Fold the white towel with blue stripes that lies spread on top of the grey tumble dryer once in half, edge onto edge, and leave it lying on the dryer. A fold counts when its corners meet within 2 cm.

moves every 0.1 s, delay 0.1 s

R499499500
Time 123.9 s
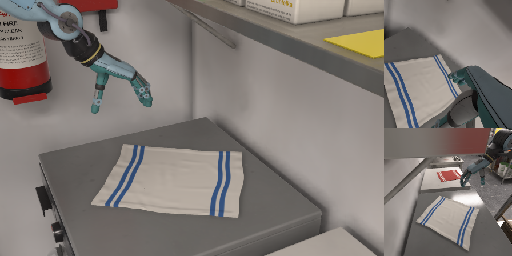C527 R456607491500600500589500545096t515488623i521606624m504606625r487607622l472604602e365504432

Rm500498500
Ri498500500m500481499r500489501l500498501
Ri496500500m500456485r500458494l502476507
Ri495500500m502446462r502437467l506446496
Rm502461457r503451448l507440468
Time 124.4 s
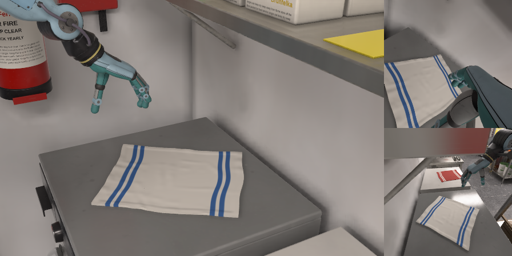C527 R456607491500600500589500545091t515488623i519605624m504582622r487588622l472596606e365504433

Ri498500500m502484471l505464455
Rl501490466
Rm500499494l500501485
Ri500499500m500500495r500501495l500501494
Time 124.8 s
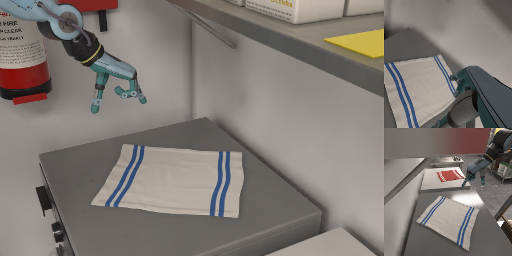C527 R456607491500600500589500545072t515488623i515605624m506544579r490539571l479538566e365504433

R498504498500502500500t500503501i500496501
R496511496500504500500t500507501i500494501
R493522493500508500500t500510501i500492501
R490533490500511500500t500510500i500490500
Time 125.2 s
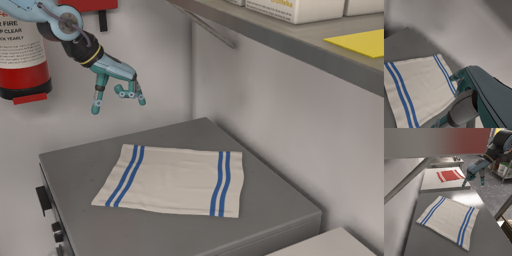C527 R456608491500600500590500544069t515489624i515602625m506544574r490540567l479539560e365504433

R488543487500515500500t500510500i500490500
R486551484500517500500t500510500i500490500
R484556483500519499500t500511500i500490500
R483558481500521499500t500511500i500489500
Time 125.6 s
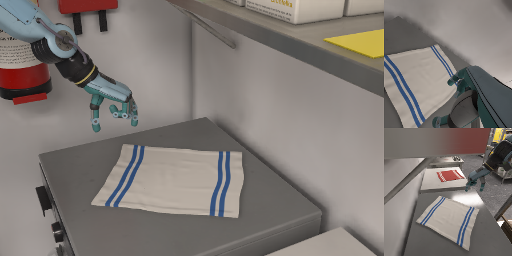C527 R453621487499600500595501531046t515505624i515588625m506544574r490540566l479539560e364506443

R483558480500521499500t500511500i500489500
R484559480500522499500t500510500i500489500
R485556481499520499500t500509500i500496500
R486551483499518499500t500507500i500496500
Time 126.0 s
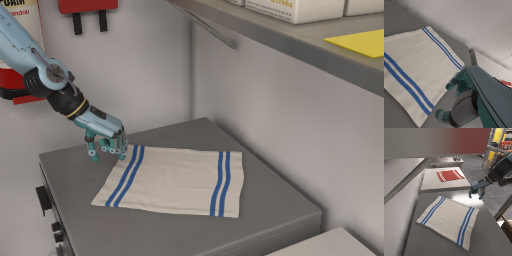C527 R448639481500600501600500509026t515518624i516574625m506544574r490540566l479539560e360515467

R488542485499515500500t500502500i500496500
R490534488500512500500t500499500i500499500
R493523491500509500500t501510498i501490498m500500499r500500498l500500499
R496513495t500501500i499499500m500500501r499500500l501500500
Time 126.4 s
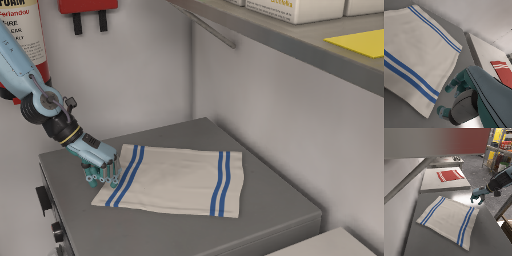C527 R445653477500600500600500493018t515524624i516570625m506543574r490540566l479539560e360527484

Rt500505499i500496499m501500500r500501500
R499501499t499497501i499503501m500500501r500500501l500500501
hold
hold
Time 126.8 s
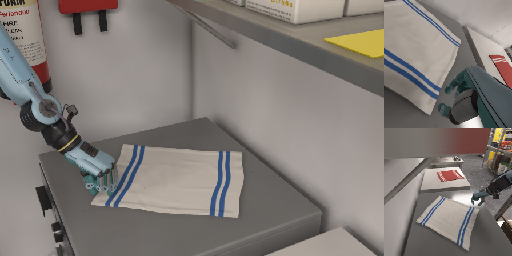C527 R444658475500600500599500487013t515527624i515567625m506543574r490540566l479539560e360530487

hold
hold
hold
R499498499
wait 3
R498503503
R497508507
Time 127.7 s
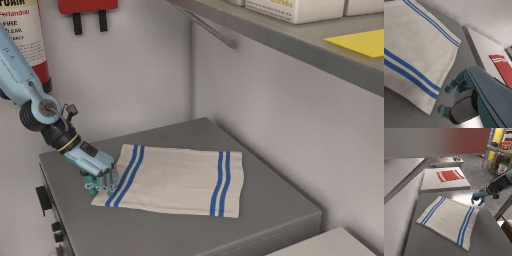C527 R444657475500600500599500487015t515526625i515568625m506543575r490540566l478539560e360530487

R496513510
R496516510
R496516508
R497515506
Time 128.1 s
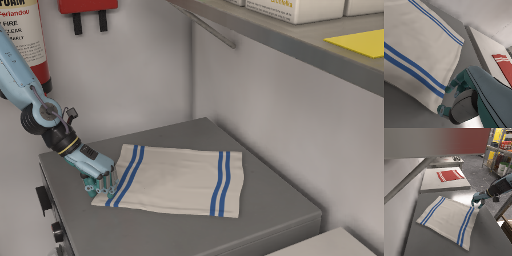C527 R443661478500600500599500487015t515526625i515568625m506543575r490540566l478539560e359533490

R497513504
R498511503
R499508502
R499505501
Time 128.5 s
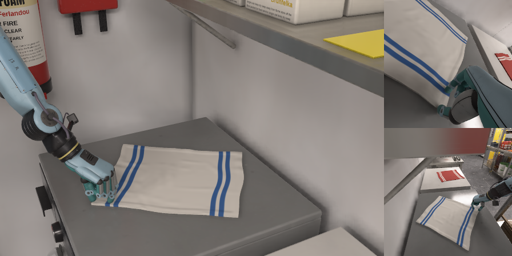C527 R442665479500600500599500486015t515526625i515568625m506543575r490540566l478539560e360537494

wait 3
R499503500t501504500i500497500
R499502500t501506500i500495500
R499501500
Rt501505500i501494500
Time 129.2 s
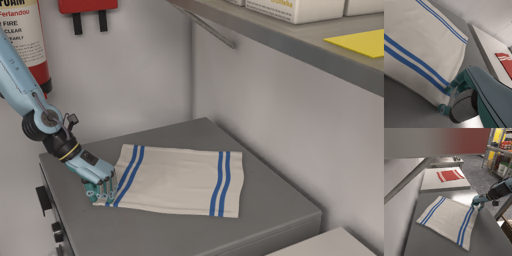C527 R442666480500600500599500486011t514529625i515566626m506543575r490540566l478539560e360537494

Rt501505500i501494500
Rt500505500i501494500
Rt500505500i501493500
R499501500t500505500i501493500
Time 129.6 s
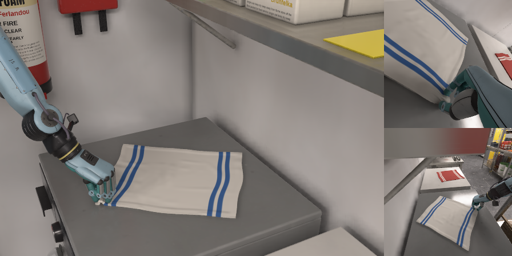C527 R442666480501600500599499486003t515534625i516561626m506543575r490540566l478539560e360537494

Rt500505500i501492500
Rt500505500i501492499
Rt500506500i501491498
Rt500508499i501495499
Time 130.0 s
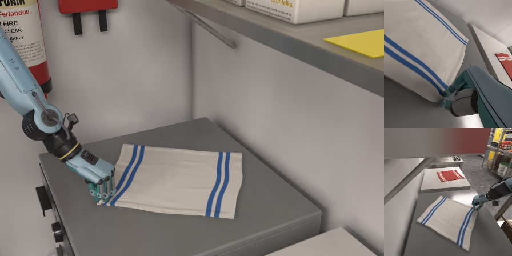C527 R442666480501600500599499486000t515538625i516556627m506543575r490540566l478539560e360537494

Rt501510497i502489497m500500499
R499501499t503524490i505474489m500500497r500500497l501501498
Rt505537481i508461479l501500497
Rt505541476i509458474m500500497r500500497l501500497
Rm500500497r500500497l501500497
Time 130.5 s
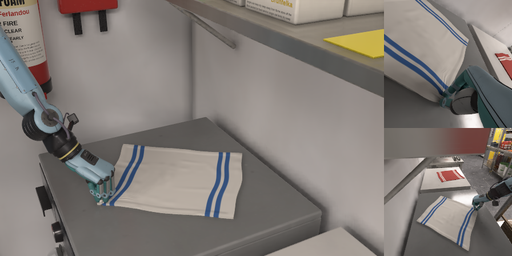C527 R442666480500600500599500486000t515540625i516555626m506543572r490540564l479539558e360537494

Rt505540477m500500497r500500497
Rm500500497r500500497l500500498
Rm500500497r500500497l500500498
Rm500500497l500500498
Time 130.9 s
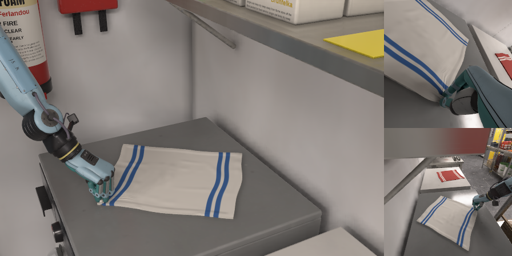C527 R442666480500600500599500486000t516540625i516554626m506543568r490540561l479539555e360537494

Rm500500497r500501498l500501498
Rm500500497r500501498l500501498
R501495499m500501498
R505487498500500499500m500501498r500501499l500501499
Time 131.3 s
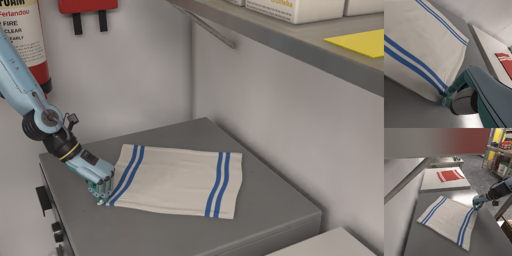C527 R442666480500600500599500486000t516540625i516554626m506544565r490540558l479540552e360537494

R510475497500500498500m500501499
R516463496500500497500r499501499l500501499
R522452495499500495500r499501499
R527442493499500494500r499501499
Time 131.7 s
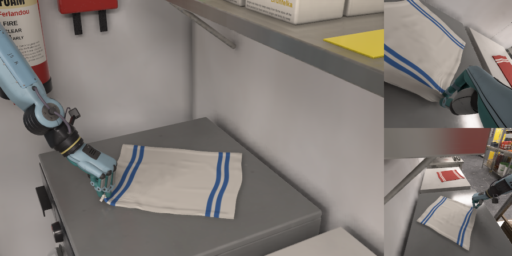C527 R445660479502600500599498487000t516540625i516554626m506545563r490541557l478541551e359533491

R532436492499500493500r500502499
R536434491499500492500
R541435490499500491500r500501500
R545438489498500490500
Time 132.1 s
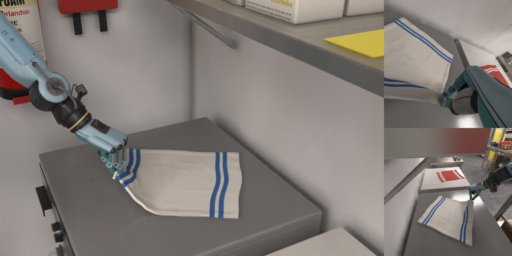C527 R454641478508600499599491487000t516540625i516554626m506545563r490543555l478542551e355525482

R550445488498500489500
R556456487498500489500
R561476486498500491500
R564500486499500494500
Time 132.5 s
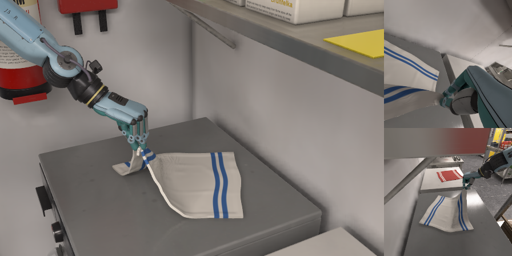C527 R470624475519598498597481487000t516540625i516555626m506545563r490543556l478542551e357522478

R562524486500500499500
R559541486501500504500
R554552487502500507500
R550558488502500510500
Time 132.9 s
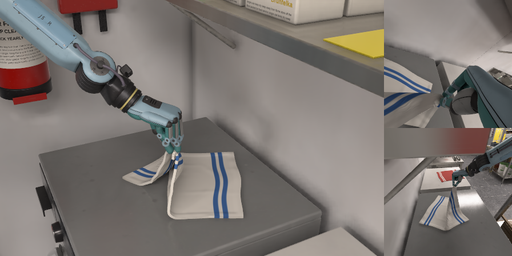C527 R490627471522598497597478487000t516540625i516555626m506545563r490543556l478542551e375526479

R547560489503500511500
R544559489503500512500
R540554490503500511500
R534547491502500509500
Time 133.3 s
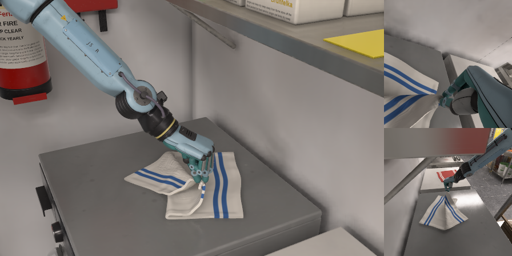C527 R505646468511599498599489487000t516540625i516554626m506545563r490543556l478542551e401534473

R527537494502500507500
R520527495502500505500
R513517497
R507509498501500502500
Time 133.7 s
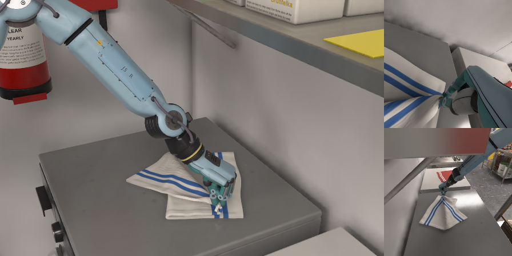C527 R515659466501600500599499487000t516540625i516554626m506545563r490543556l478542551e417542465

hold
hold
hold
hold
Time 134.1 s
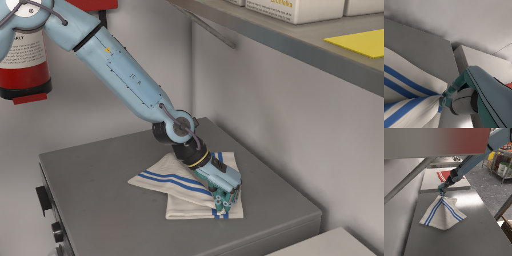C527 R517662466499600500599501487000t516540625i516554626m506545563r490543556l478542551e420544463

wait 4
Rt504536480i508462478m500500501r500500501l500500501
R499498500t502517491i504481491m500499505r500499502l500500503
Rt500494498i499508499m500499509r500499505l501498507
Rt500486499i499515499m500501507r500498505l501498504
R499498500t500485500i499516499m500501504l500499502
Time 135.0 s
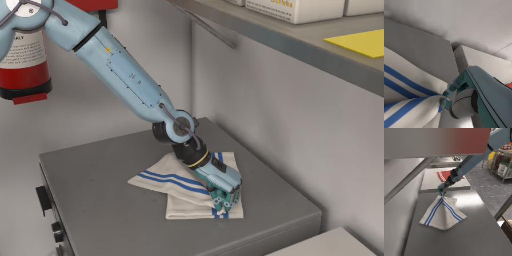C527 R517662466499600501599501487000t515537623i516557625m506544570r490542560l478540556e420544463

Ri499510500m500500502r500500502l500500502
Rt500497500i500502500r500500502
Rt500500501m500499501r500500502
Rm500499501r500500502l501500501
R499498500m500500501r500500502
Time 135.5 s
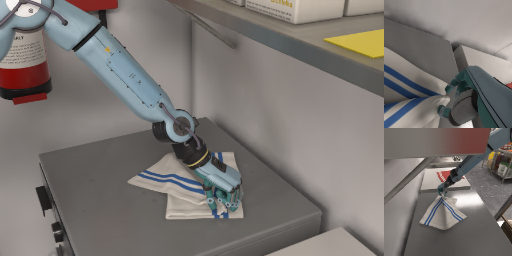C527 R517662466499600501599501487017t515525624i515569625m506544573r490541564l478540558e420544463

Rm500500501l500500501
Rr500499501l500499501
R498493500r500499501
R496484501
R491474503500499500500
R486467507500496500500
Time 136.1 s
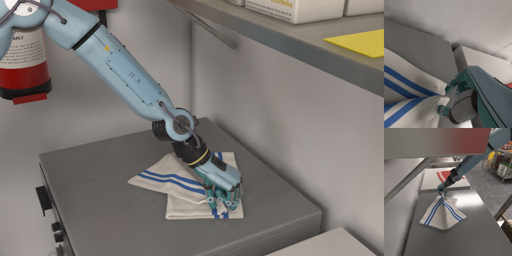C527 R516660466499600501599501486016t515525625i515569625m506543574r490540566l478539560e419543463

R479467512500490500500
R472473518500484500500
R466480523500479500500
R462486527500475499500
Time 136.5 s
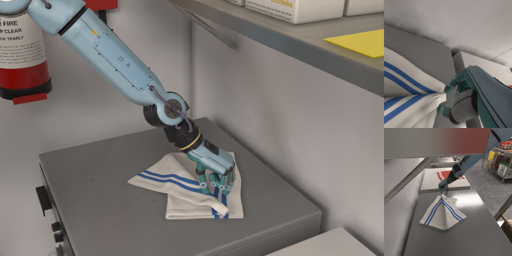C527 R511651469499600500600501494016t515525625i515569625m506543574r490540566l478539560e414535459

R460489529500474499500
R459491529500473500500
R458494530500473500500
R457497531500473500500
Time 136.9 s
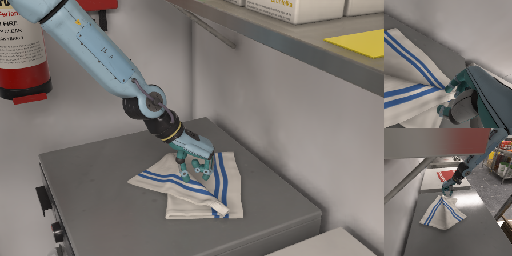C527 R499648477500600500598500521016t515525625i515569625m506543574r490540566l478539560e409527452

R455502532500473500500
R453507534501474500500e498493485
R451512535501474500500e500497492
R449515536501474500500e501500498
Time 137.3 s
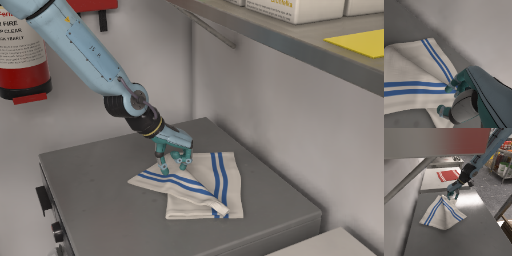C527 R485648487500600499588500548016t515525625i515569625m506543574r490540566l478539560e408523445

R450517534500475500500e502502501
R454516531500477500500e503504503
R461514527500480500500e504504504
R469511521501484501500e504504504
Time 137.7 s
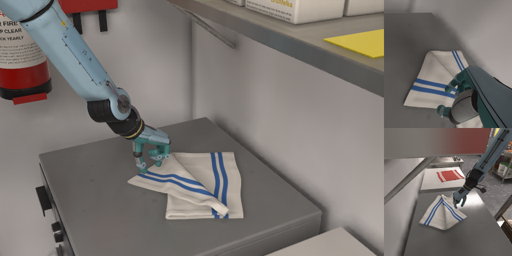C527 R470653497501600500571500570016t515525625i515569625m506543574r490540566l478539560e407523445

R478507514501489501500e503503503
R487504508e502502501
Re502501500
R497500501500499500500
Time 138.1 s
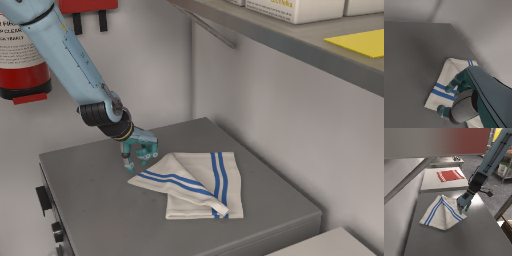C527 R462656503500600500561500579016t515525625i515569625m506543574r490540566l478539560e408524446

hold
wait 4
R500499499
hold
hold
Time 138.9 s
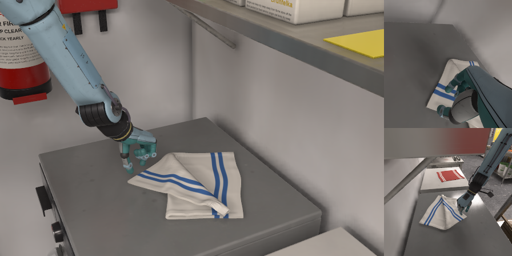C527 R462656503500600500560500580016t515525625i515569625m506543574r490540566l478539560e408524447

hold
R499506500500497500500
R499512500500493500500
R498518499500492500500
R498518499500493500500
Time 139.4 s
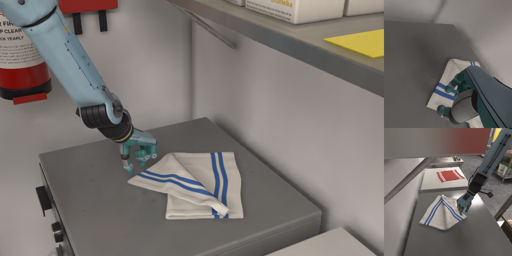C527 R462658503500600500558500581016t515525625i515569625m506543574r490540566l478539560e410525446

R498516500
R499513500
R499510500
R499507500
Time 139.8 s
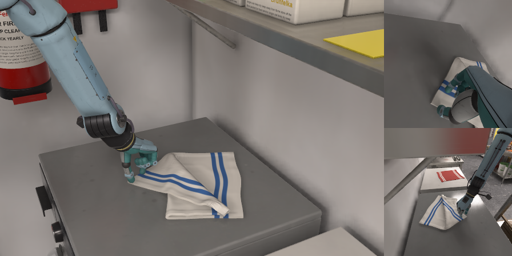C527 R461664503500600500553500585016t515525625i515569625m506543574r490540566l478539560e414529447

hold
hold
hold
hold
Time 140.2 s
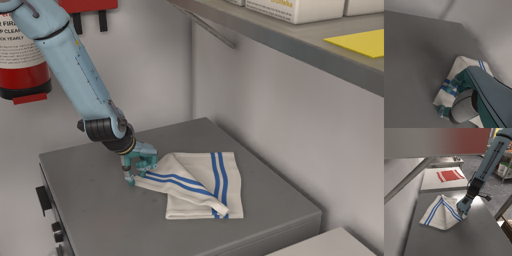C527 R461666503500600500553500585016t515525625i515569625m506543574r490540566l478539560e415530448

R499500500
R499501500i499499501
R499503500
R499503499
R499499499
hold
Ri500501500
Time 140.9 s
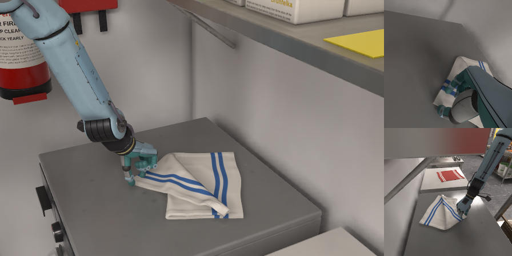C527 R461666503500600501553499585016t515525625i515567626m506543574r490540566l478539560e415530449

hold
Ri500500499
hold
Rt500503500i500497500
R499500500t500506499i500496500
R499501500t500506499i500496500
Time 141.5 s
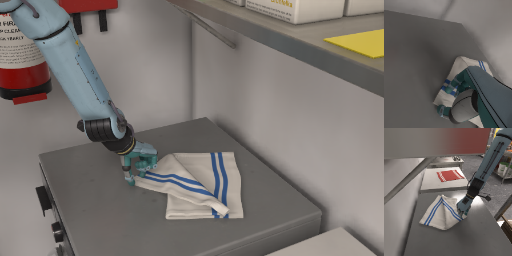C527 R461666503500600500553500585014t515526625i515567625m506544574r490540566l478539560e415530449

Rt499505500i500495500
Ri501495500
R499501499t500503500i501495500
Rt500505500i500494500
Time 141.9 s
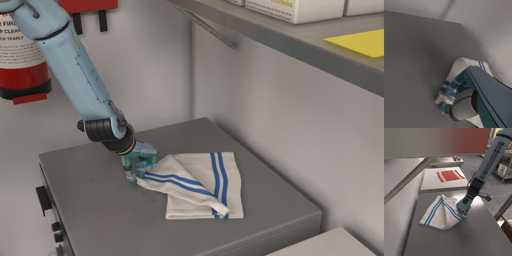C527 R461666503500600500553500585006t515532624i515563626m506544574r490540566l478539560e415530449

R499502499i500495500
Rt500504500i501494500
R499502499t500506500i501494500
Ri500498499
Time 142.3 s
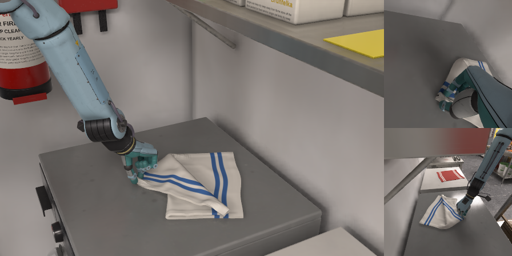C527 R462666503500600501553499585001t515535625i516559627m506544574r490540566l478539560e415530449

R499502499499500500500t500508499
Rt501509499
R499501499
Rt501507499
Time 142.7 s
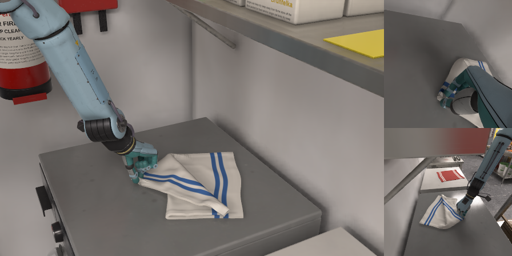C527 R462666503500600500553500585000t514540625i516559626m506544574r490540566l478539560e415530449

Rt502510496i502490497
Rt503524489i504476490m500500497r500500497l501501498
R499502499t505536480i507464481
Rt505539477i506463478m500500497r500500497l501500497
Rm500500497r500500497l501500497
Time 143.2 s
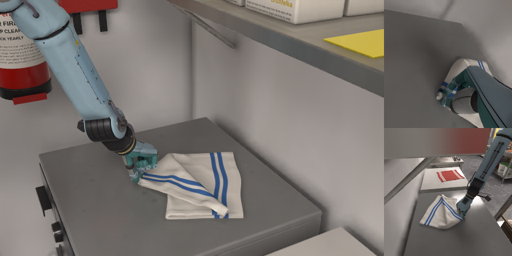C527 R462666503500600500553500585000t516542625i517557626m506544572r490540563l479540558e415530449

Rm500500497r500500497
Rm500500497r500500497l500500498
Rm500500497r500500497l500500498
R499501499m500500497l500500498
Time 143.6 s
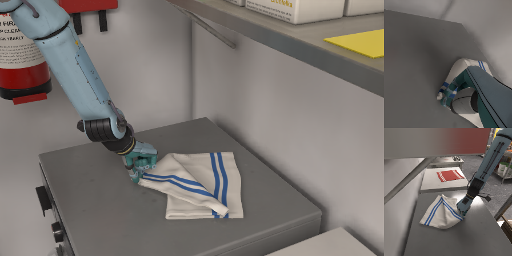C527 R461666503500600500553500585000t515542625i517557625m506544568r490540560l479539555e415530449

Rm500500497r500501498l500501498
R500498500m500500497l500501498
R504492502500502500500r500501498
R509484505500505500500m500501498r499501499l500501499
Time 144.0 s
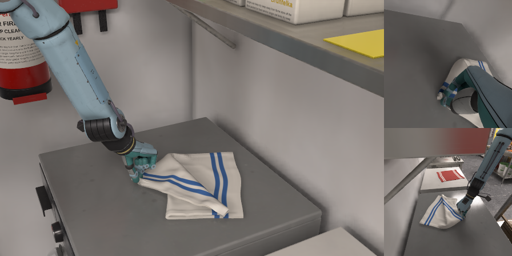C527 R462665503500600500553500585000t515542625i516557625m506544564r490541557l479540552e415530449

R517473509500509500500
R524464513500513500500r500502499l500501499
R532460517500518500500
R538460521500522500500r500501499
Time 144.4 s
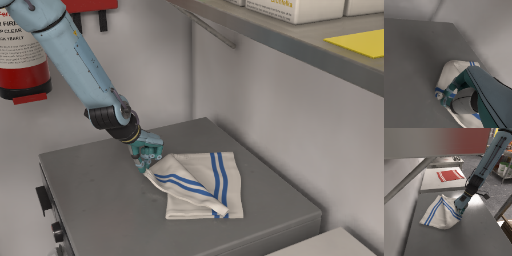C527 R467658506500600500561500579000t515542625i516557625m507545563r490542556l478542551e413528447

R542465523500525500500
R544471525500526500500
R545479525500526500500
R547486526500527499500
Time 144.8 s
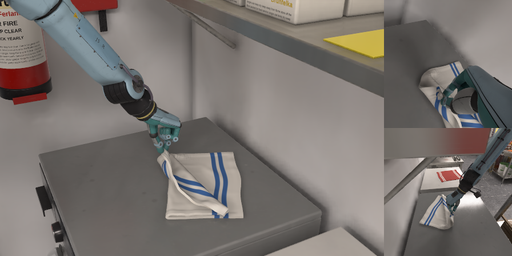C527 R478649512499600500577501564000t515542625i516557625m507545563r490543556l478542551e409527452

R547493526500527499500
R547501527500527499500
R548508527500527499500
R548516527500526499500
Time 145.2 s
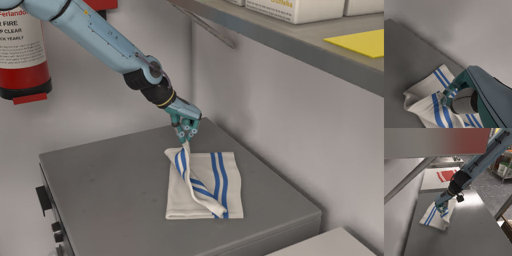C527 R495646522499600500593501536000t514542625i517557625m507545563r490543556l478542551e408534466

R548523527499524499500e518558544
R546528526499522499500
R541530523500518499500
R534530519500514499500
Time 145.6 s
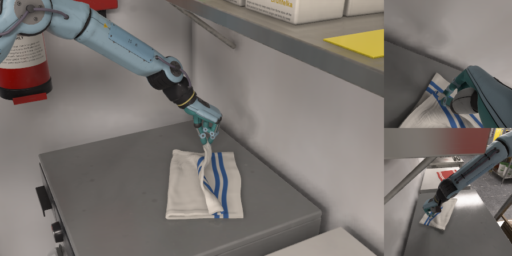C527 R510653531499600500599501510000t514542625i517557625m507545563r490543556l478542550e412550480

R526524514500509499500
R518519510500506499500
R511511505
hold
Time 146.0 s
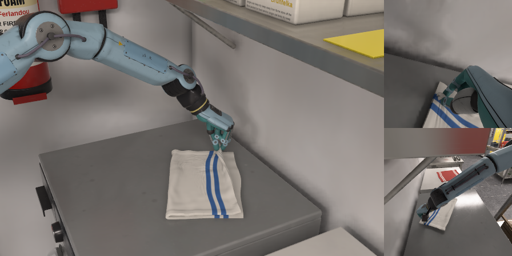C527 R518661536499600500600501500000t514542625i517557625m507545563r490543556l478542551e418566486

hold
R500499500
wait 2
Rt505534481i506467481m500500501r500500501l500500501
Rt503514492i503484492m500500502r500499504
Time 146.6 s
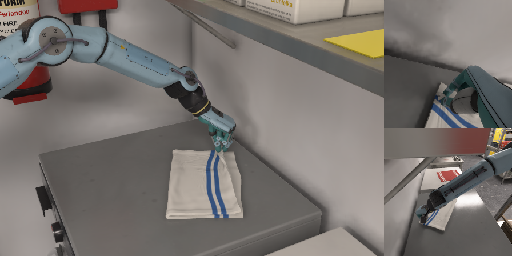C527 R519662536500600500600500499000t514542625i517557625m507545563r490543556l478542551e419569486

Rt501490499i499505499m500500506r500498508l501498505
Rt501482500i498514500m500499506r500499505l501497507
Rt500481500i497516501l501498506
Rt500488501i499510501m500500502r500500502l500500504
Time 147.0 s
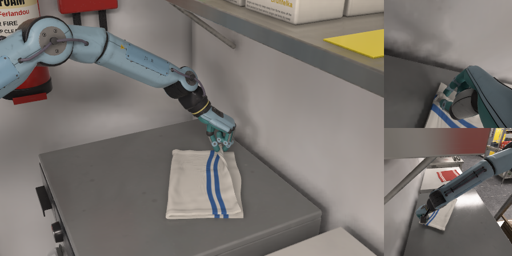C527 R519662536500600500600500499005t515534624i516562624m507545568r490541562l479539556e419569486

Rt500497500i500502500m500500502l500500502
Ri500499500m500500502r500500502
Rm500500502r500500502
Rm500500502
Rr500499501
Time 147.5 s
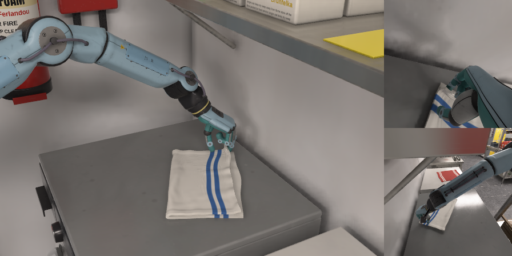C527 R519662536500600500600500499019t515523624i515571625m507544572r490541565l478539559e419569486

Rm500500502
R502499499
R507500499501501500500
R513501498
R518501498
R521500499
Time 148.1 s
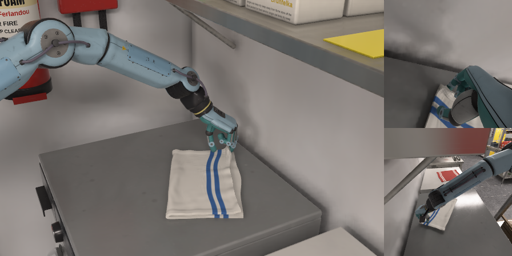C527 R520662536500600500600500499019t515523624i515571625m507544574r490540566l478539560e420570486

R523498499
R524499498
R524498498
R519494495
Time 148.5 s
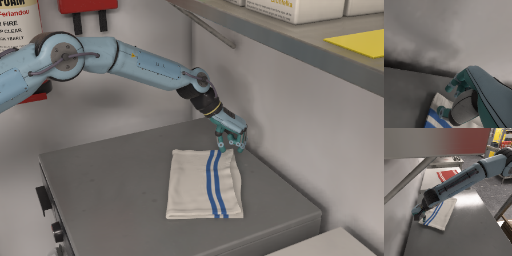C527 R528663536500600500600500498019t515523624i515571625m507544574r490540566l478539560e425577484

R511484491
R502476479
R495472465
R490476450
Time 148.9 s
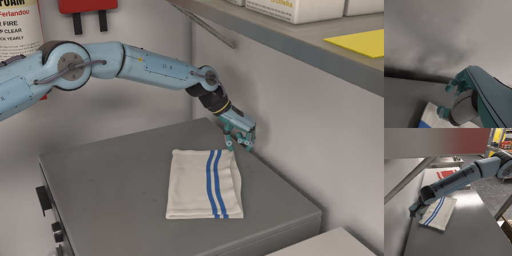C527 R532660534500600500600500498019t515523624i515571625m507544574r490540566l478539560e428579481

R486484439
R483492432
R481496428
R481498427
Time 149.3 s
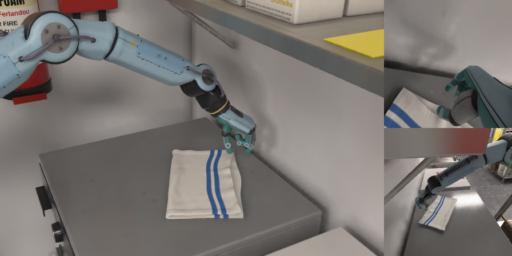C527 R530654517500600501600500498019t515523624i515571625m507544574r490540566l478539560e425561475

R481498427
R481498427
R481498427
R481502430
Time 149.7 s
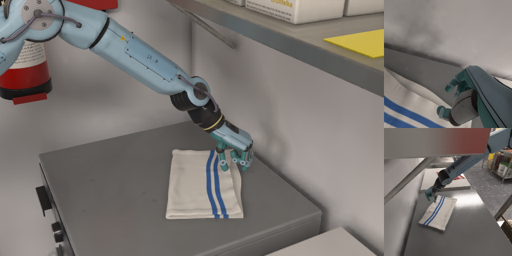C527 R525654494500600501600500498019t515523624i515571625m507544574r490540566l478539560e422548466

R483509435
R486518447
R490525463
R494525477
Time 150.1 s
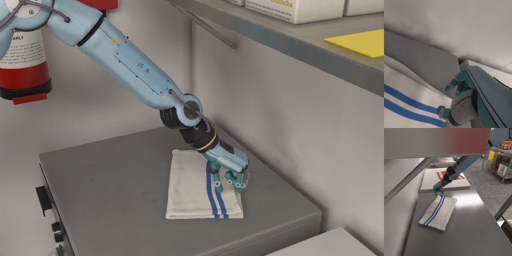C527 R521656474500600501600500498019t515523624i515571625m507544574r490540566l478539560e422542457

R497520488
R499513494
hold
R498497499
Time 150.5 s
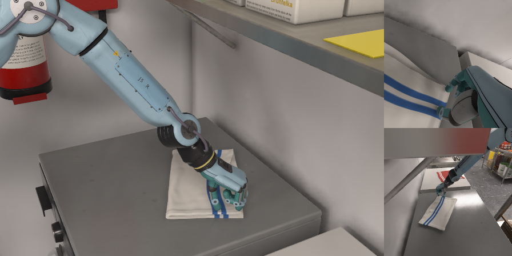C527 R520663468500600501600500498019t515523624i515571625m507544574r490540566l478539560e425544457

R495486500
R490474502
R482463504
R472459508
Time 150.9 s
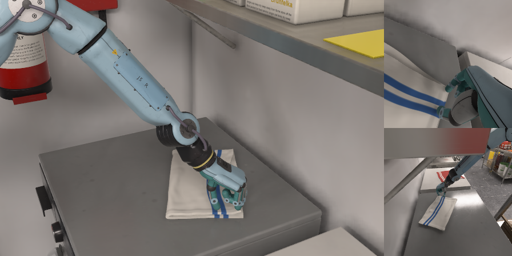C527 R519661467500600501600500498019t515523624i515571625m507544574r490540566l478539560e423543456

R459459513
R449463517
R441468519
R438471520
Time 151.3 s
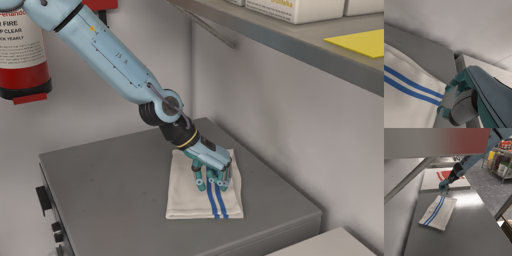C527 R508649471500600501600500498019t515523624i515571625m507544574r490540566l478539560e412532458

R437473521
R438474521
R441476520
R447478518
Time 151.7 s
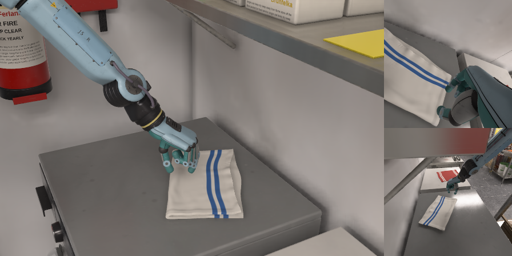C527 R491642476500600501600500498019t515523624i515571625m507544574r490540566l478539560e393523463

R454482515
R466486510
R479492506
hold
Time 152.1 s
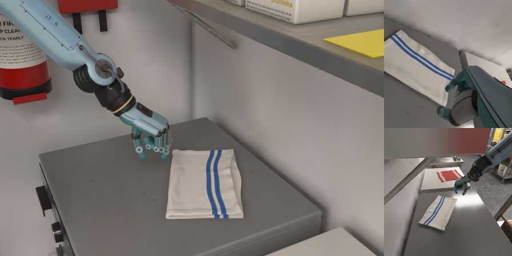C527 R474635481500600501600500498019t515523624i515571625m507544574r490540566l478539560e378518465

hold
hold
hold
hold
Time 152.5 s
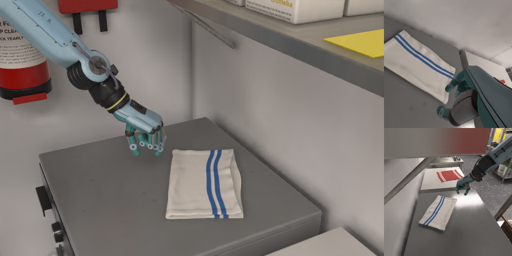C527 R472634482500600501600500498019t515523624i515571625m507544574r490540566l478539560e376517465

hold
hold
hold
hold
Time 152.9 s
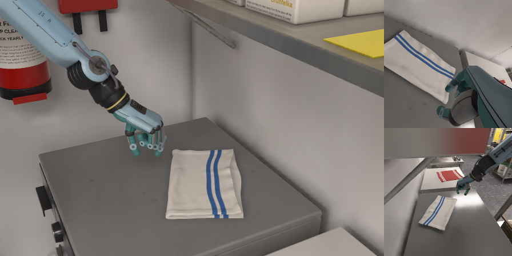C527 R472634482500600501600500498019t515523624i515571625m507544574r490540566l478539560e376517465

hold
hold
hold
hold
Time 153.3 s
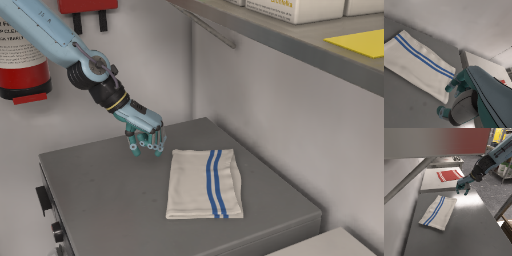C527 R472634482500600501600500498019t515523624i515571625m507544574r490540566l478539560e376517465

done
